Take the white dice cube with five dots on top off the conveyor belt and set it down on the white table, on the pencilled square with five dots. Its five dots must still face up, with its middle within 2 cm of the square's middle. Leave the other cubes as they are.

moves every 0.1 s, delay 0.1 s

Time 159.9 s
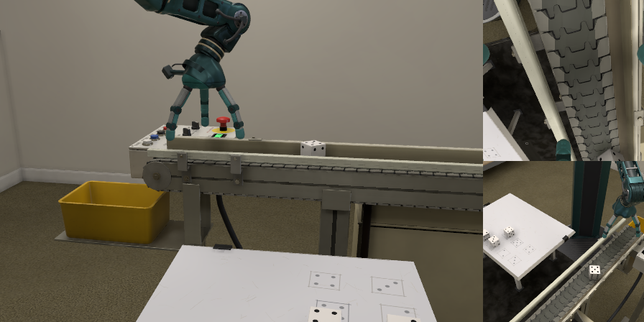C517 R477560502500600500582500557148t500416653i573542653m427542653e443477474

hold
Rt500506500i495497500m505497500
R501500501501498500500t500512500i490494500m510494500
R503499503502496499500t500511500i490494500m510494500
R505499504502494498500t500509500i491495500m509495500
R506498504503491498500t500506500i491495500m509495500
R508497505504489498500t500505500i491495500m509495500
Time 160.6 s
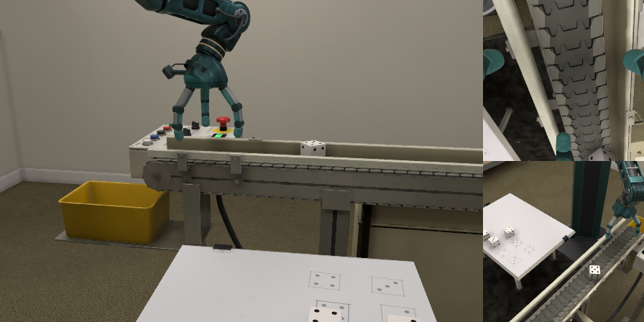C517 R479559503502600503578497562122t500430653i560535653m440535653e443477475

R510496506505486497500t500505500i491495500m509495500
R513494508505484496500t500507500i491495500m509495500
R513493508504482496500t500508500i490494500m510494500
R512492507504481497500t500508500i490494500m510494500
R511493506503481497500t500508500i490494500m510494500
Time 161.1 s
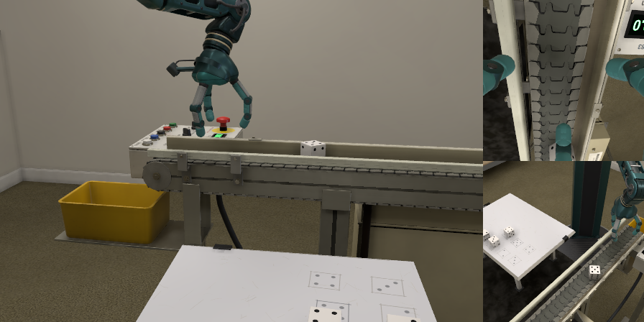C517 R485556507505599512556487582093t500441653i545526653m455526653e442477475

R510494505502482497500t500508500i496498500m504498500
R510492504502481497500t500508500i496498500m504498500
R509492503501481497500t500510500
R509492502500481498500t500501499i495497499m505497499
R509491501499481498500t500506499i489494498m511494498
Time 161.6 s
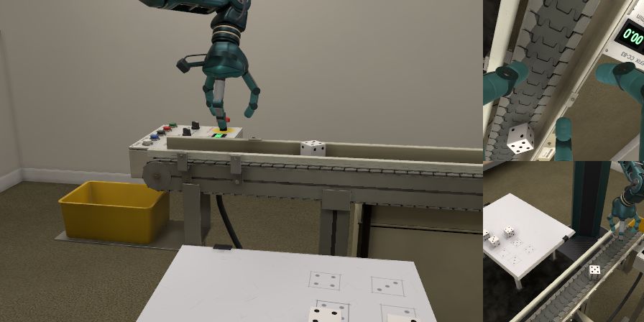C517 R490552509504598517523482596072t500454653i538522653m462522653e442477475

R509490500498481498500t500501500i499500500m501500500
R508491499498481498500t500508499i496497499m504497499
R508490498497482498500t500502501i505503501m495503501
R507490497496482498500t500501500
R508489496495482498500
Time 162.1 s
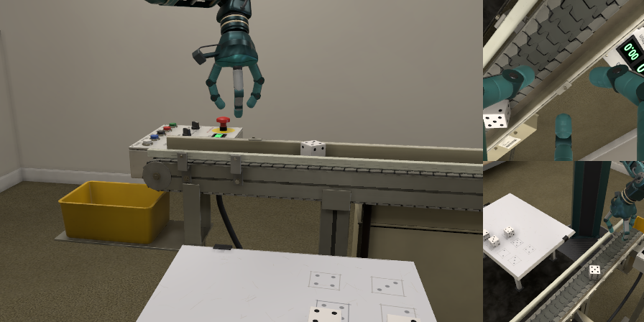C517 R494547508501599514488486598063t500459652i534519652m466519652e441477476

R507489494494483499500t500499500i502501500m498501500
R507489494494484499500
R507490495495486499500
R505492496495489499500
R504493496496491499500
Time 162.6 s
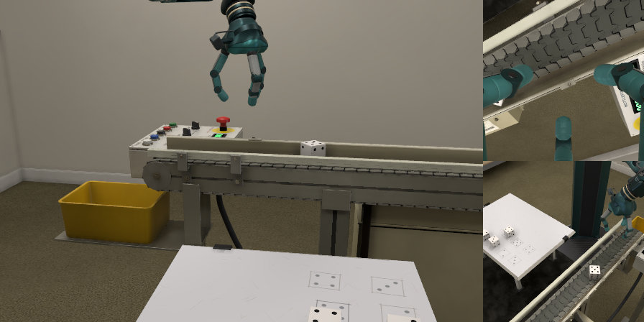C517 R498541505500600505459496591068t500458653i537521653m463521653e441477476

R503495497497494500500
R502497498498496500500
R502498499
hold
hold
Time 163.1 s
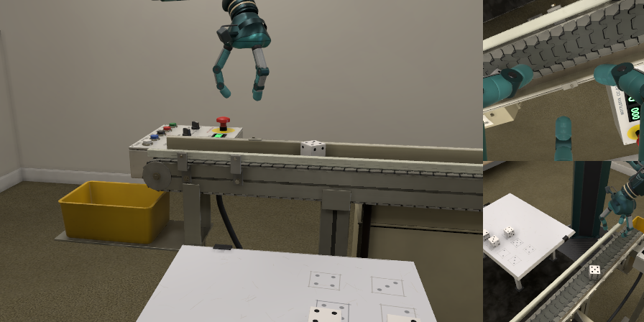C517 R500539504500600500451500587068t500458653i537521653m463521653e441477477

Rt500501500i499500500m501500500
R502500499500498500500
R505500498500497499500t500505499i494496499m506496499
R510500497500494498500t500502500i498499500m502499500
R515500495500491498500t500503500i497498500m503498500
R520500493501488497500t500508499i491495498m509495498
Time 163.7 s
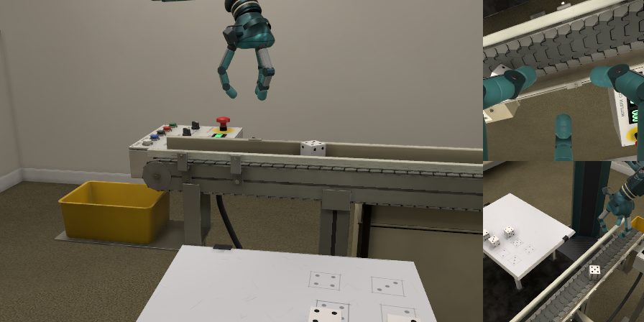C517 R503539503502600500445501583061t500461652i533519652m467519652e441478476

R523499492501487497500t500502500i497499500m503499500
R523500492501486497500t500499500i502501500m498501500
R524500493501486496500
R524501493501486496500
R525500493501486496500
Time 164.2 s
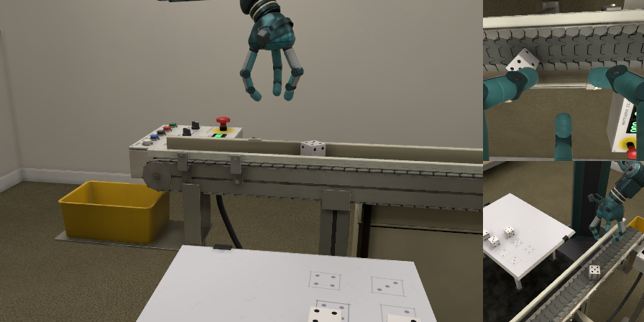C517 R515539499507600503426503567058t500463652i532519652m468519652e444478472

R522500493501488497500
R518500494501490497500
R512500496501493498500
R507500498500496499500
R503499499500498499500
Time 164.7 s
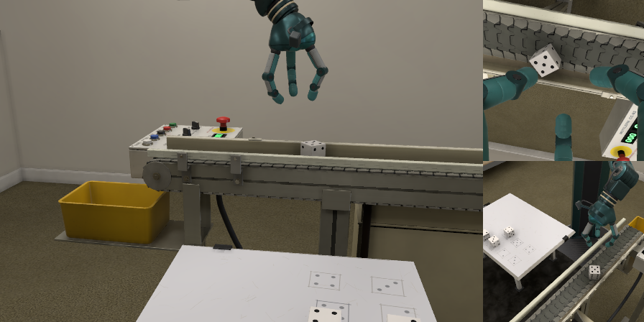C517 R525539496510599506415506552059t500463652i533519652m467519652e448476468

R501499500
hold
hold
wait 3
Re499506500
Re499510499
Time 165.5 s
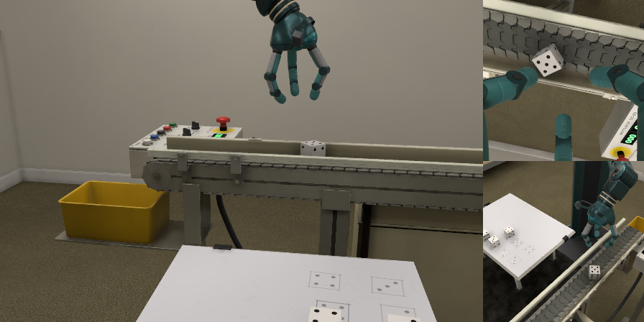C517 R526539496511599506414506551059t500463652i533519652m467519652e448476468

Re499511499
R500499500e500510500
Re500512500
R500499500e500513500
Re500514500
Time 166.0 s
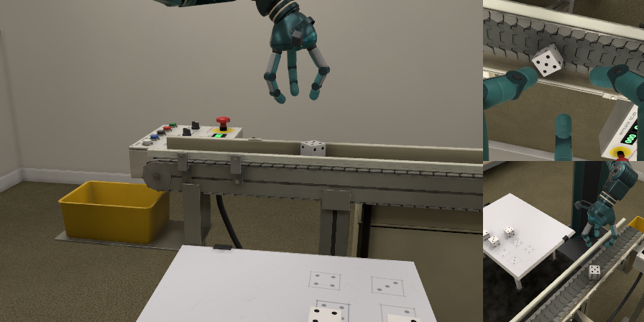C517 R526539496511599506414506551059t500463652i533519652m467519652e448482467

Re501514500
Re501515501
Re502516501
Re502516501
Re502515501
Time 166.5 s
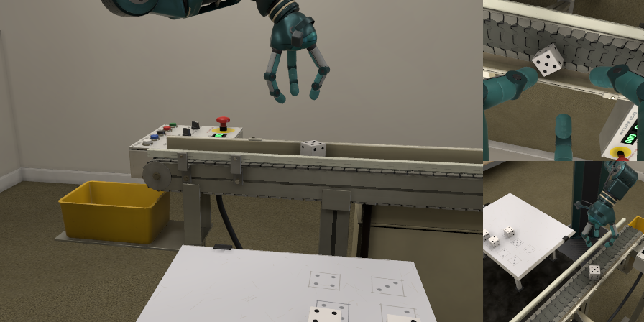C517 R526539496511599506414506551059t500463652i533519652m467519652e448490468

Re503514502
Re503514502
Re503514502
Re503514502
Re504513502
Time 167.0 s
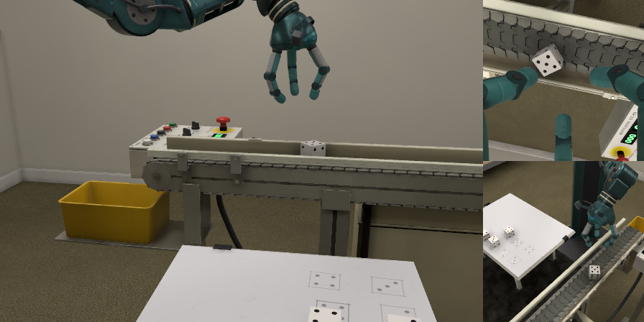C517 R526539496511599506414506551059t500463652i533519652m467519652e449498468

Re504512502
Re504512502
Re504512502
Re504511502
Re504510502
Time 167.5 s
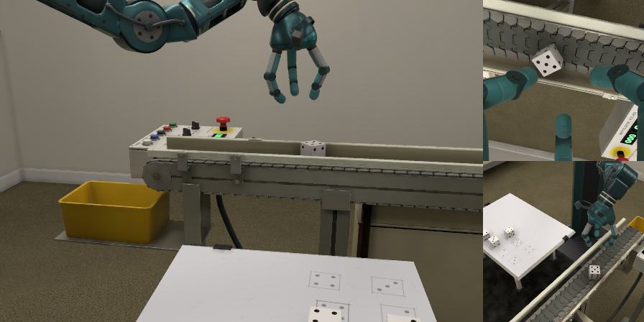C517 R526539496511599506414506551059t500463652i533519652m467519652e451506469

Re504510502
Re504510502
Re504510503
Re504510503
Re504509503
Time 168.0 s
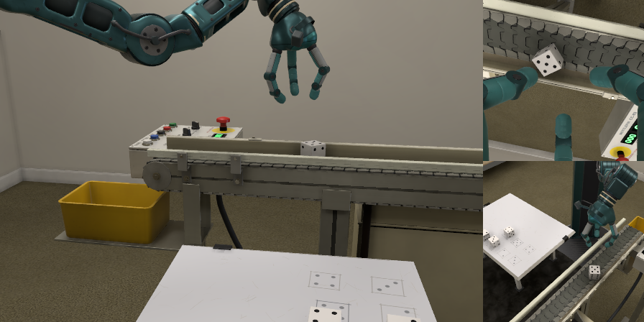C517 R526539496511599506414506551059t500463652i533519652m467519652e453511471

Re504509502
R500500500e504508502
Re504507502
Re503506502
Re502505501
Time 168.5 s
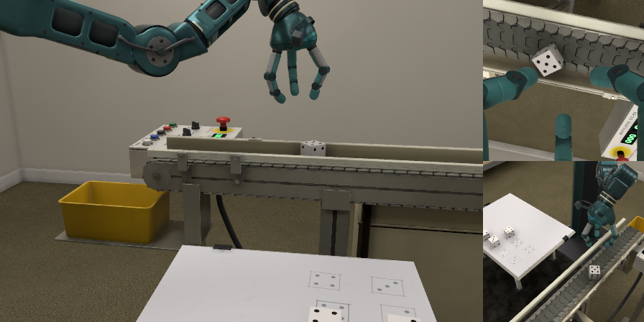C517 R526539496511599506414506551059t500463652i533519652m467519652e455516472

Re502503501
R500501500e501503501
Re501503500
hold
hold
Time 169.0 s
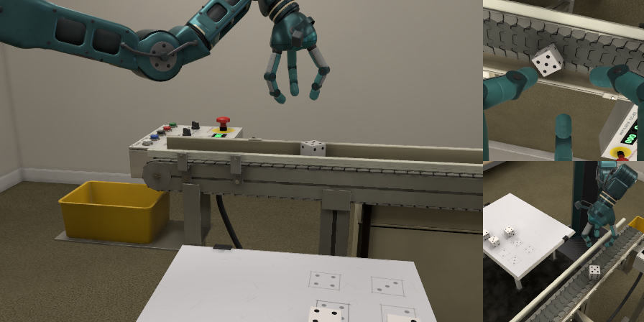C517 R526539496511599506414506551059t500463652i533519652m467519652e456518473

hold
hold
R500503500
R501505501
R502510501
R503515501
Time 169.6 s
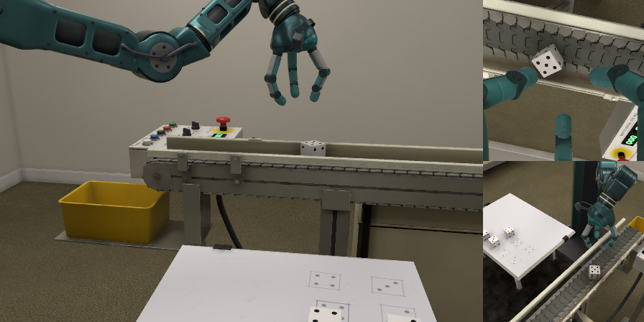C517 R526540496511599506414506551059t500463652i533519652m467519652e456518473

R504519502
R505522502
R505523502
R505522502
R505522502
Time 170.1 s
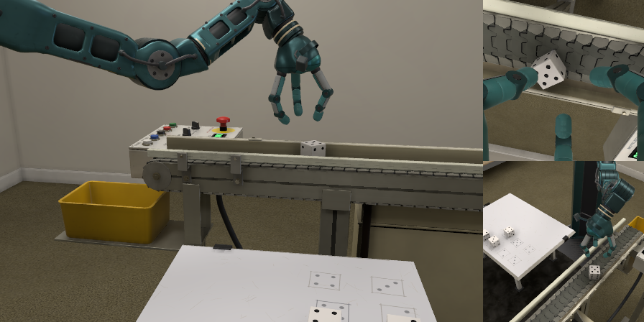C517 R528552497511599506414506551059t500463652i533519652m467519652e455522472

R506522503
R506520503
R505516502
R503510501501499500500
R501506501
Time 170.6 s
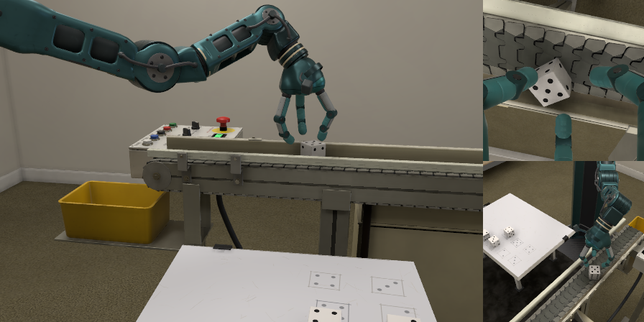C517 R531562498510599506414506551059t500463652i533519652m467519652e455523471

hold
hold
hold
R500501500
R500502500
R500504500
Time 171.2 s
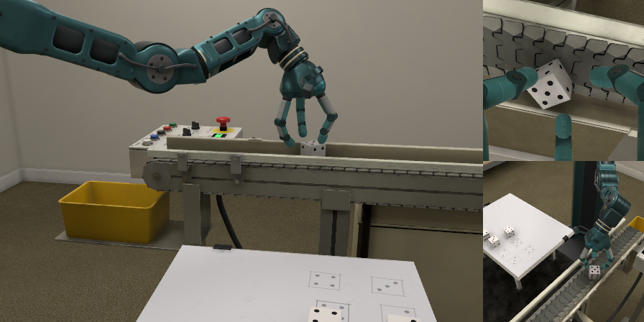C517 R531563498510599507414506550059t500463652i533519652m467519652e455523471

R501505501
R501506501500501499500
R501505501
R501505501
R501505500
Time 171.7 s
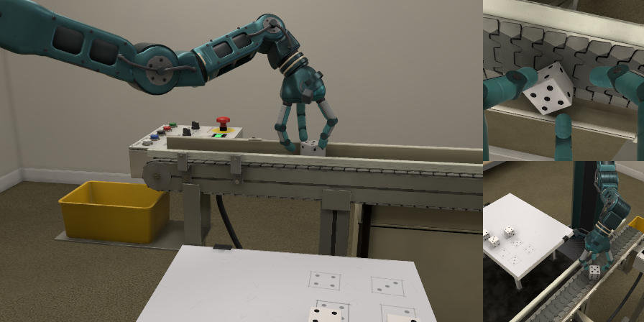C517 R532566499511599507414506551059t500463652i533519652m467519652e455524471

R500506500499500500500
R500506500
R501505501
R501504500
R500503500
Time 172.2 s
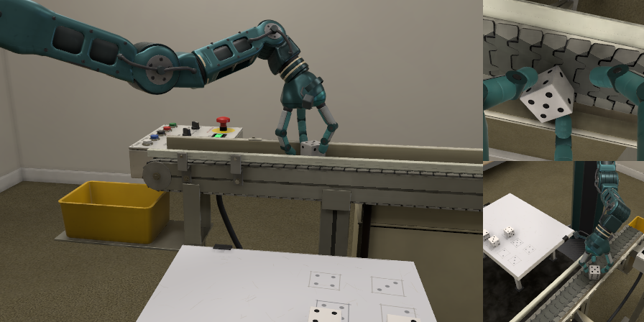C517 R532569499511599506414507551059t500463652i533519652m467519652e455524471

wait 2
R500500500
hold
Rt500504500i496498500m504498500
R501500500
R502500501t500504500
R503499502t500504500i497498500m503498500
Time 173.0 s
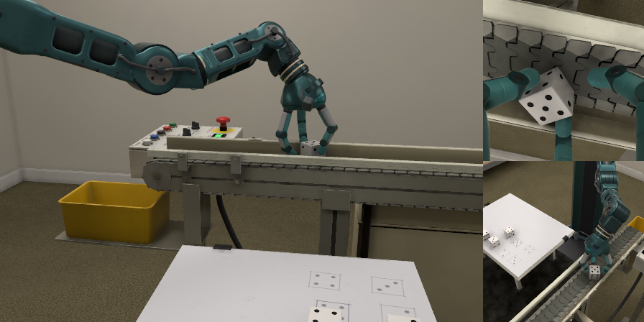C517 R532570499511599506414507551053t500466652i530517652m470517652e455524471

Rt500504500i497498500m503498500
Rt500504500i497498500m503498500
Rt500499500i497498500m499500500
Ri497498500
Ri497498500
Ri497498500
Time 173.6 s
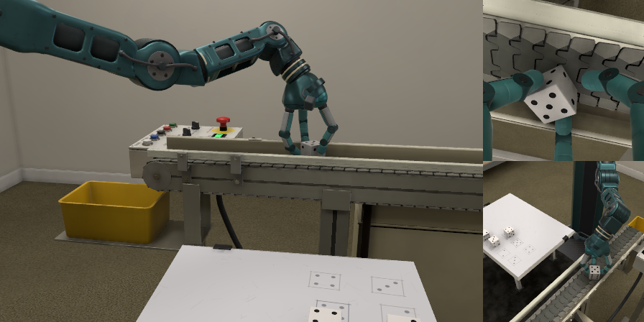C517 R533569499511599506414507551046t500468652i525514652m471517652e455522472

Ri497498500
Ri497498500
Ri497498500
Ri497498500
Ri497498500
Ri497498500
Ri497498500
Ri497498500
Ri497498500
Ri497498500
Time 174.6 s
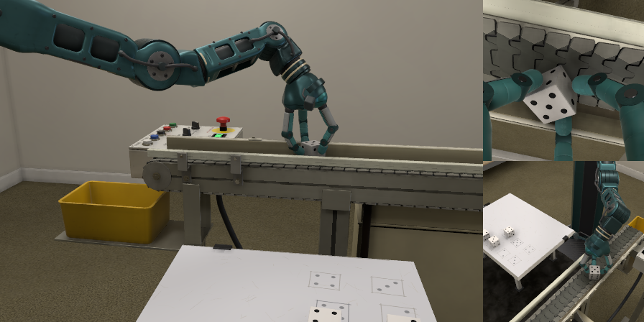C517 R533569499511599506414507551039t500468652i516509652m471517652e455522472

Ri496498500
hold
Ri496498500
Ri496498500
Ri496498500
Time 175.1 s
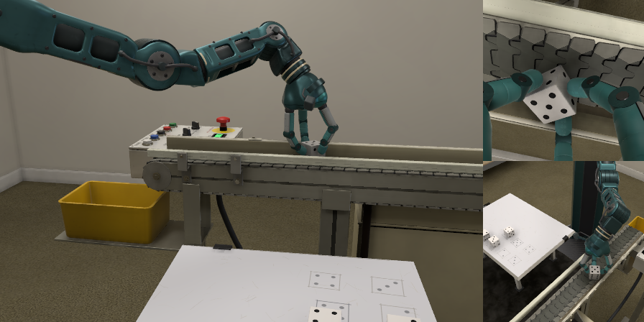C517 R533569499511599506414507551035t500468652i511506652m471517652e455522472

Ri496498500
Ri496498500
Ri496497500
Rt500502499i497498498m503498499
Rt500506499i494496496m508495498
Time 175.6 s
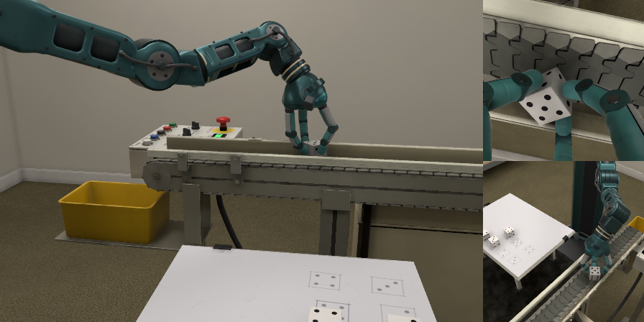C517 R533569499511599506414507551031t500468652i506503653m471517652e455522472

Rt500505499i495497496m507496498
Rt500505499i495497497m507496498
R500500500t500506498i494496496m508496498
R500499500t500507498
R500497500i493496496m509495497
R500494500
R500490500t500507498
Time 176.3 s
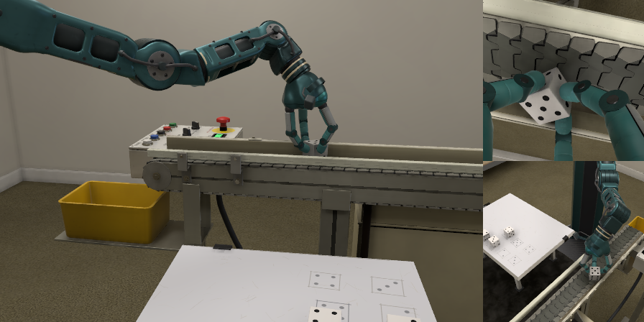C517 R533569499511599506414507551027t500470652i504502651m473515652e455522472

R500486499m510494497
R500483499i493496495
R500482499t500509497i492495494m511494496
R500481500t500510497i491494494m513493495
R500482499
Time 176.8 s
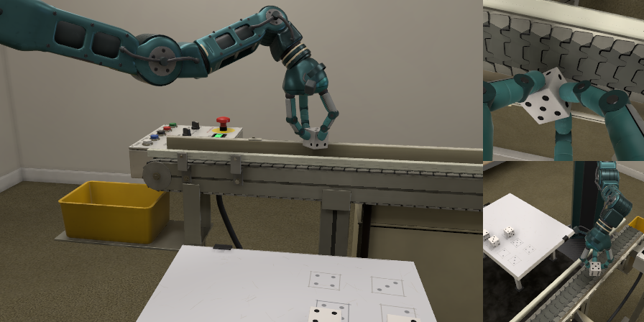C517 R533561499511599506414507551026t500471652i503502651m474515652e456520472

R499483496500501500500
R499484492500502500500
R499485489500502500500
R498488484500502500500
R498492481500503501500
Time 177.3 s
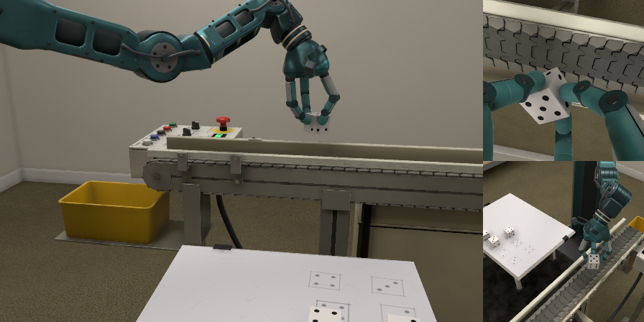C517 R533552495512599506415507553026t500471652i503502651m474515652e457518471

R498496478500503501500
R498497476500504500500
R498499473500504500500t500510496i492495495
R497500471500504500500
R497500468500505500500
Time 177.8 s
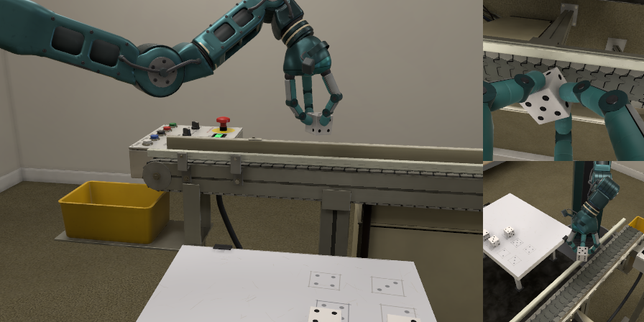C517 R532550482512599505419506559026t500471652i504502651m474515652e458524465

R497500467500505500500
R497500465499506501500
R497499464499506501500
R496499464500506500500
R496499463500506500500
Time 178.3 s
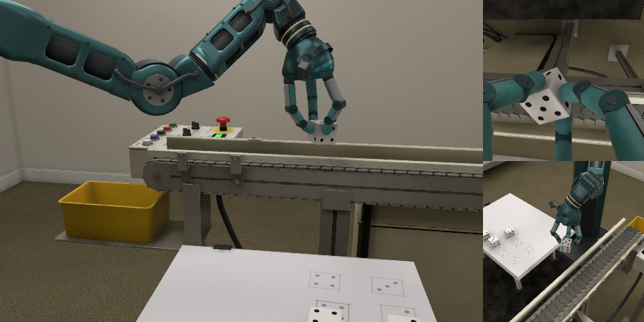C517 R530550463512599504426506567026t500471652i504502651m474515652e458530457

R496501462500506500500
R495502462500506500500
R495504462499506500500
R496505461499506500500i493496496
R497507461500506501500
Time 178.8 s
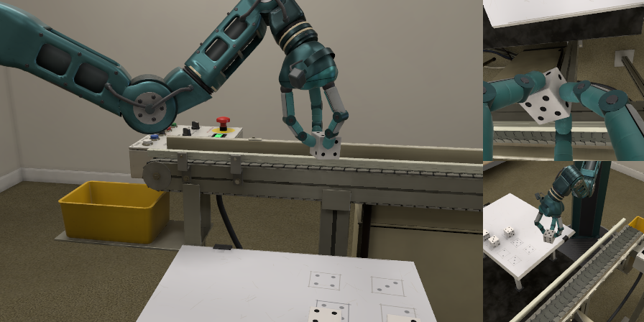C517 R527551443513599502434507575026t500471652i504502651m474515652e458536446

R496508461500506501500
R497508462500506500500
R497510463499506500500
R497510465499506500500
R496511466500506500500
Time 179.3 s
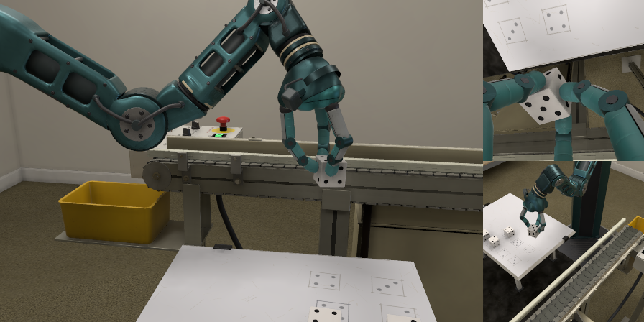C517 R526556422512599501443506582026t500471652i504502651m474515652e457540435

R495512468500505499500
R496512470500505499500
R497511472500504500500
R498511473499504500500
R498510475499504500500
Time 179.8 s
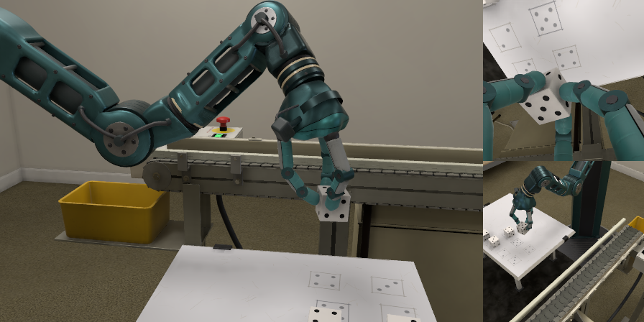C517 R524563405512599500450506587026t500471652i504502651m474515652e454544426

R498509478500503500500
R498507482500503500500
R498506486i494496496m514493494
R499505490500502500500
R499503494
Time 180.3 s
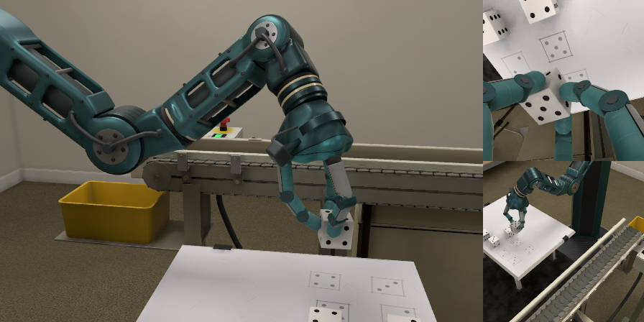C517 R523567395512599499455506589026t500471652i504502651m474515652e452545421

R500501497
hold
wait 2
R500501500
R500504499
R500508499
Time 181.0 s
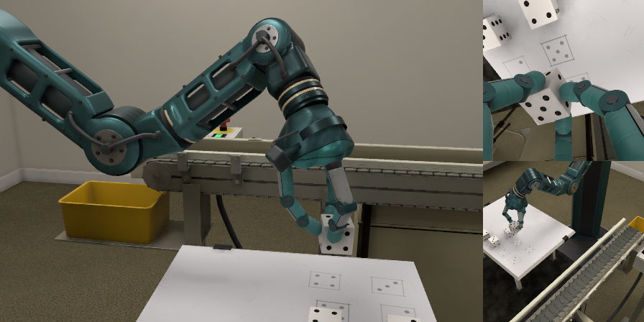C517 R523568394512599499456506590026t500471652i504502651m474515652e452545420

R500510500
R500513499
R500516498
R500518498
R500517499499500499500
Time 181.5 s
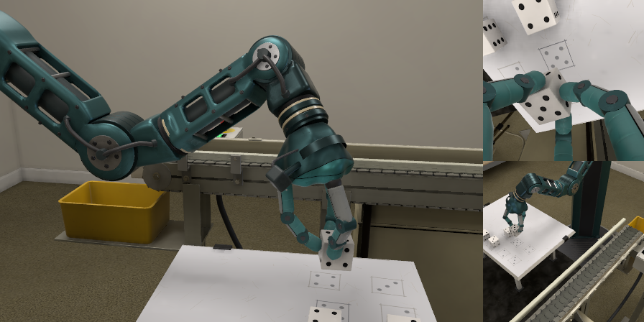C517 R523574393512599499456506590026t500471652i504502651m474515652e450547420

R500516499m514494494
R499516500m514494494
R499514499m514494494
R500512499m514494494
R500509499m514494495
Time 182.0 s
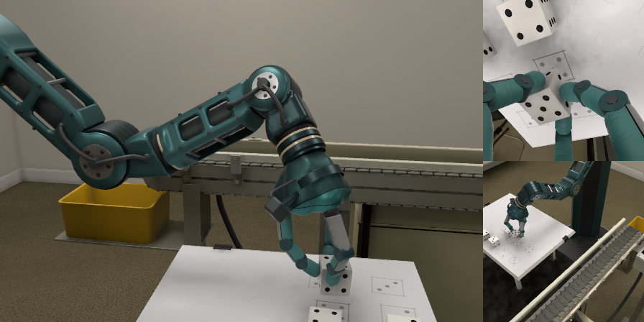C517 R523583392513599498456507590026t500471652i504502651m474515651e447551420

R500505500m514494495
R500502500m514494495
Rm514494495
Rm514494495
Rm514494495
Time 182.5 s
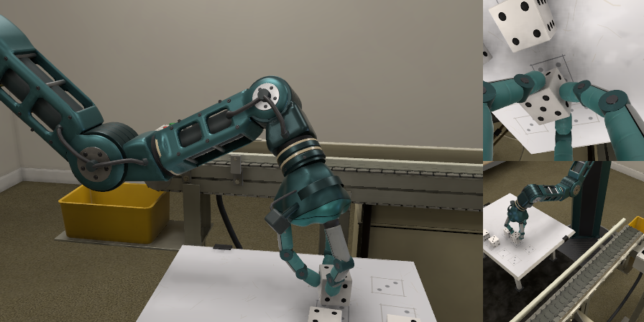C517 R523586392513599498456507590026t500471652i504502651m474515651e446551420

Rt500511496m514494495
Rm514494495
R500500500m514494495
R500501500m514494494
R500502500m514494494
R500503500m514494495
R500503500m514494495
R500502500m514494495
R501502500m514494495
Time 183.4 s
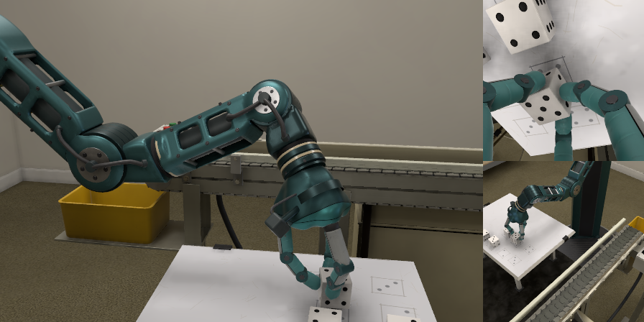C517 R523587392513599498456507590026t500471652i504502651m474515651e446552420

R501502501m514494495
R500501501m514494495
R500502500m514494495
R500502500m514494495
R500502500m514494495
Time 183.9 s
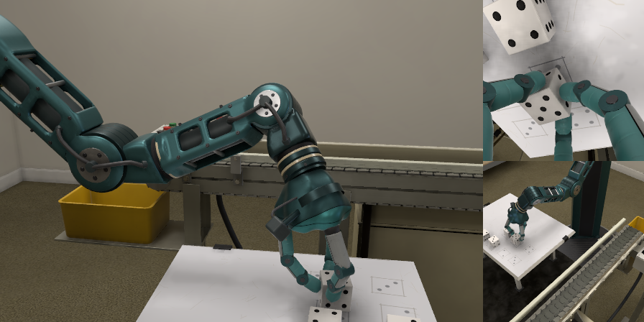C517 R523589392513599498456507590026t500471652i504502651m474515651e446552420

R500503500m514494495
R500503500m514494495
R500502500m514494495
R500502500m514494495
R500502500m514494495
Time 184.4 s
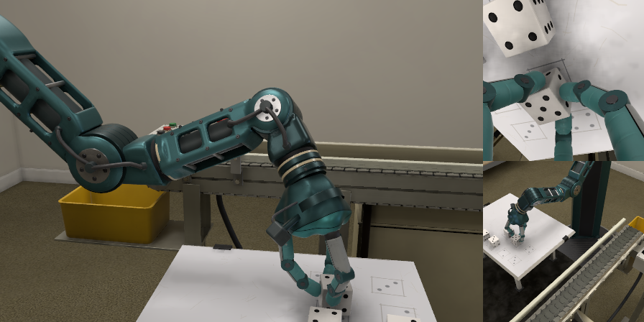C517 R523590392513599498456507590026t500471652i504502651m474515651e446552420

R500502500m514494495
R500502500m514494495
R500502500m514494495
R500502500i494496496m514494495
Ri494496496m514494495
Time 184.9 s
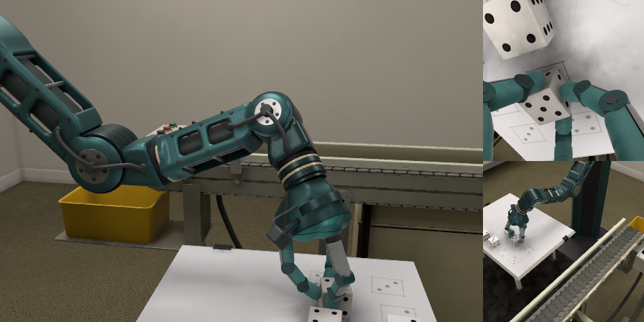C517 R523591392513599498456507590026t500471652i504502651m474515651e445552420

R499502500i494496496m514494495
R500500500i494496496m514494495
Rm514494495
Ri494496496m514494495
Ri494496496m514494495
Ri494496496m514494495
Ri494496496m514495495
Rt500506498i497498498m508497498
Rt500501500i499500500m501500500
Rt500499500i501500500m499500500
Rt500499500i501501500m499501500
Rt500498500i502501500m499501500
Rt500498500i503502500m498501500
Rt500491500i511506501m493504500
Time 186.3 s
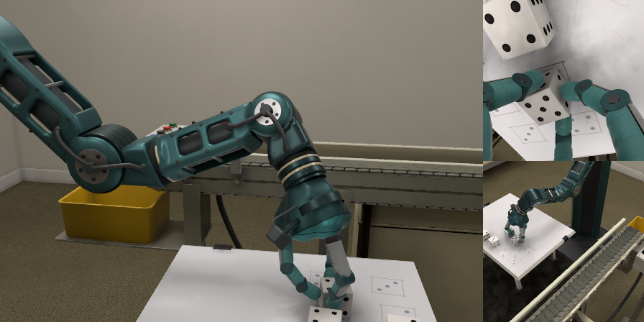C517 R523591392513599498456507590030t500469652i505503651m472516652e445552420

Rt500490500i518510501m491505500
Rt500494500i520512501m494503500
Rt500500501i518510500m498501500
Rt500503500i511506500m502499500
Rt500503500m503498500
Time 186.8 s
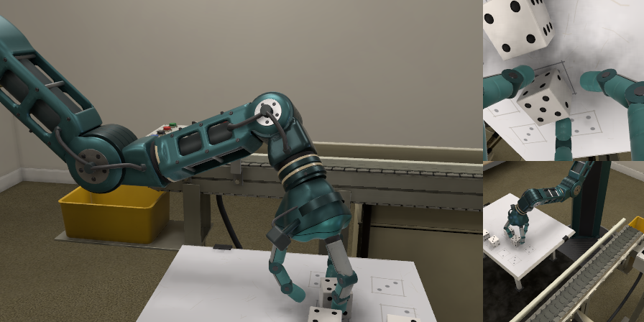C517 R523591392513599498456507590058t500460652i526515652m464521652e445552420

Rm503498501
hold
hold
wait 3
R500499500
R500497500
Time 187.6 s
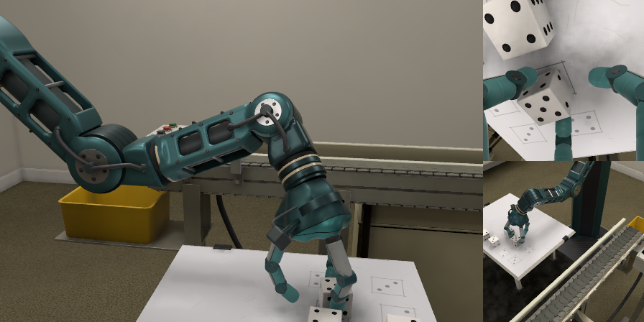C517 R523591392513599498456507590058t500462652i532518652m467519653e445552420

R500494500
R500492500
R499489500
R499487500
R500483500
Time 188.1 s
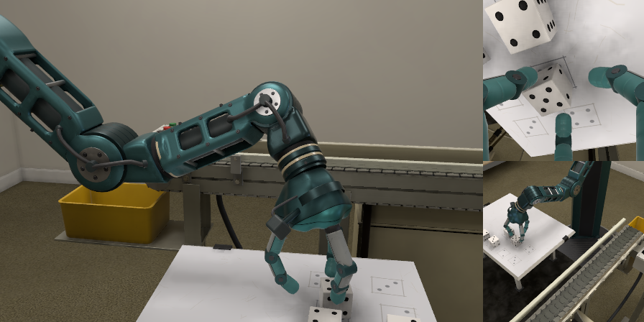C517 R523587392513599498456507590058t500462652i532518652m467519653e446551420

R500480500
R499478501
R499477501
R500477500
R499478500
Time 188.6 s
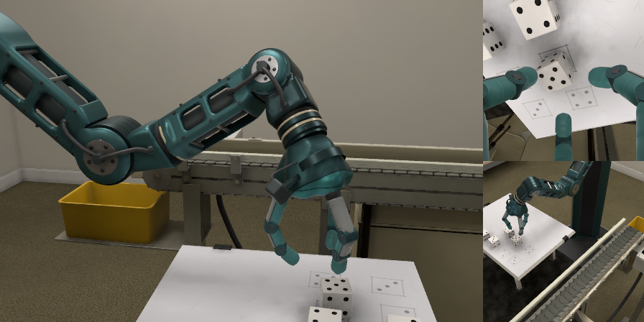C517 R523576392513599498456508590058t500462652i532518652m467519653e449549420

R500479500
R500480500
R501482500
R501485500
R500489500
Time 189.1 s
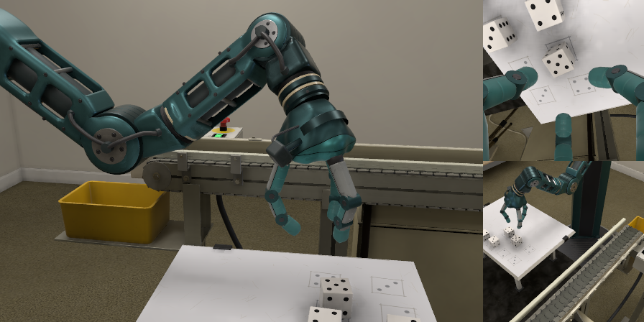C517 R523565392513599498456508590058t500462652i532518652m467519653e452544419

R500491500
R500494500
R500496501
hold
hold
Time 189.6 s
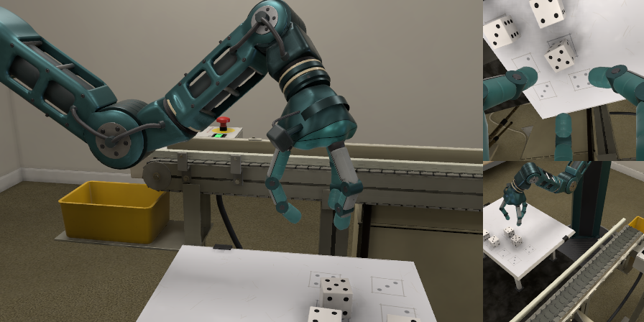C517 R523561392513599498456507590058t500462652i532518652m467519653e454542419

hold
hold
hold
hold
hold
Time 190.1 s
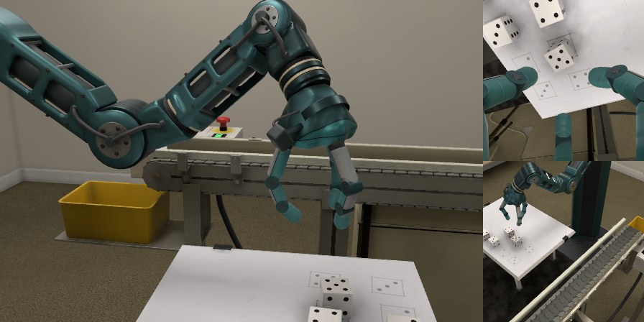C517 R523561392513599498456507590058t500462652i532518652m467519653e454542419

hold
hold
hold
hold
hold
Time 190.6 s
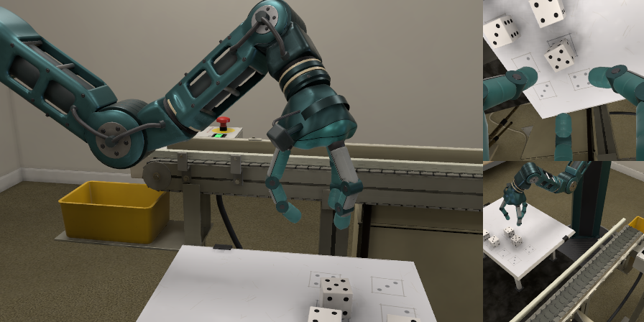C517 R523561392513599498456507590058t500462652i532518652m467519653e454542419

done
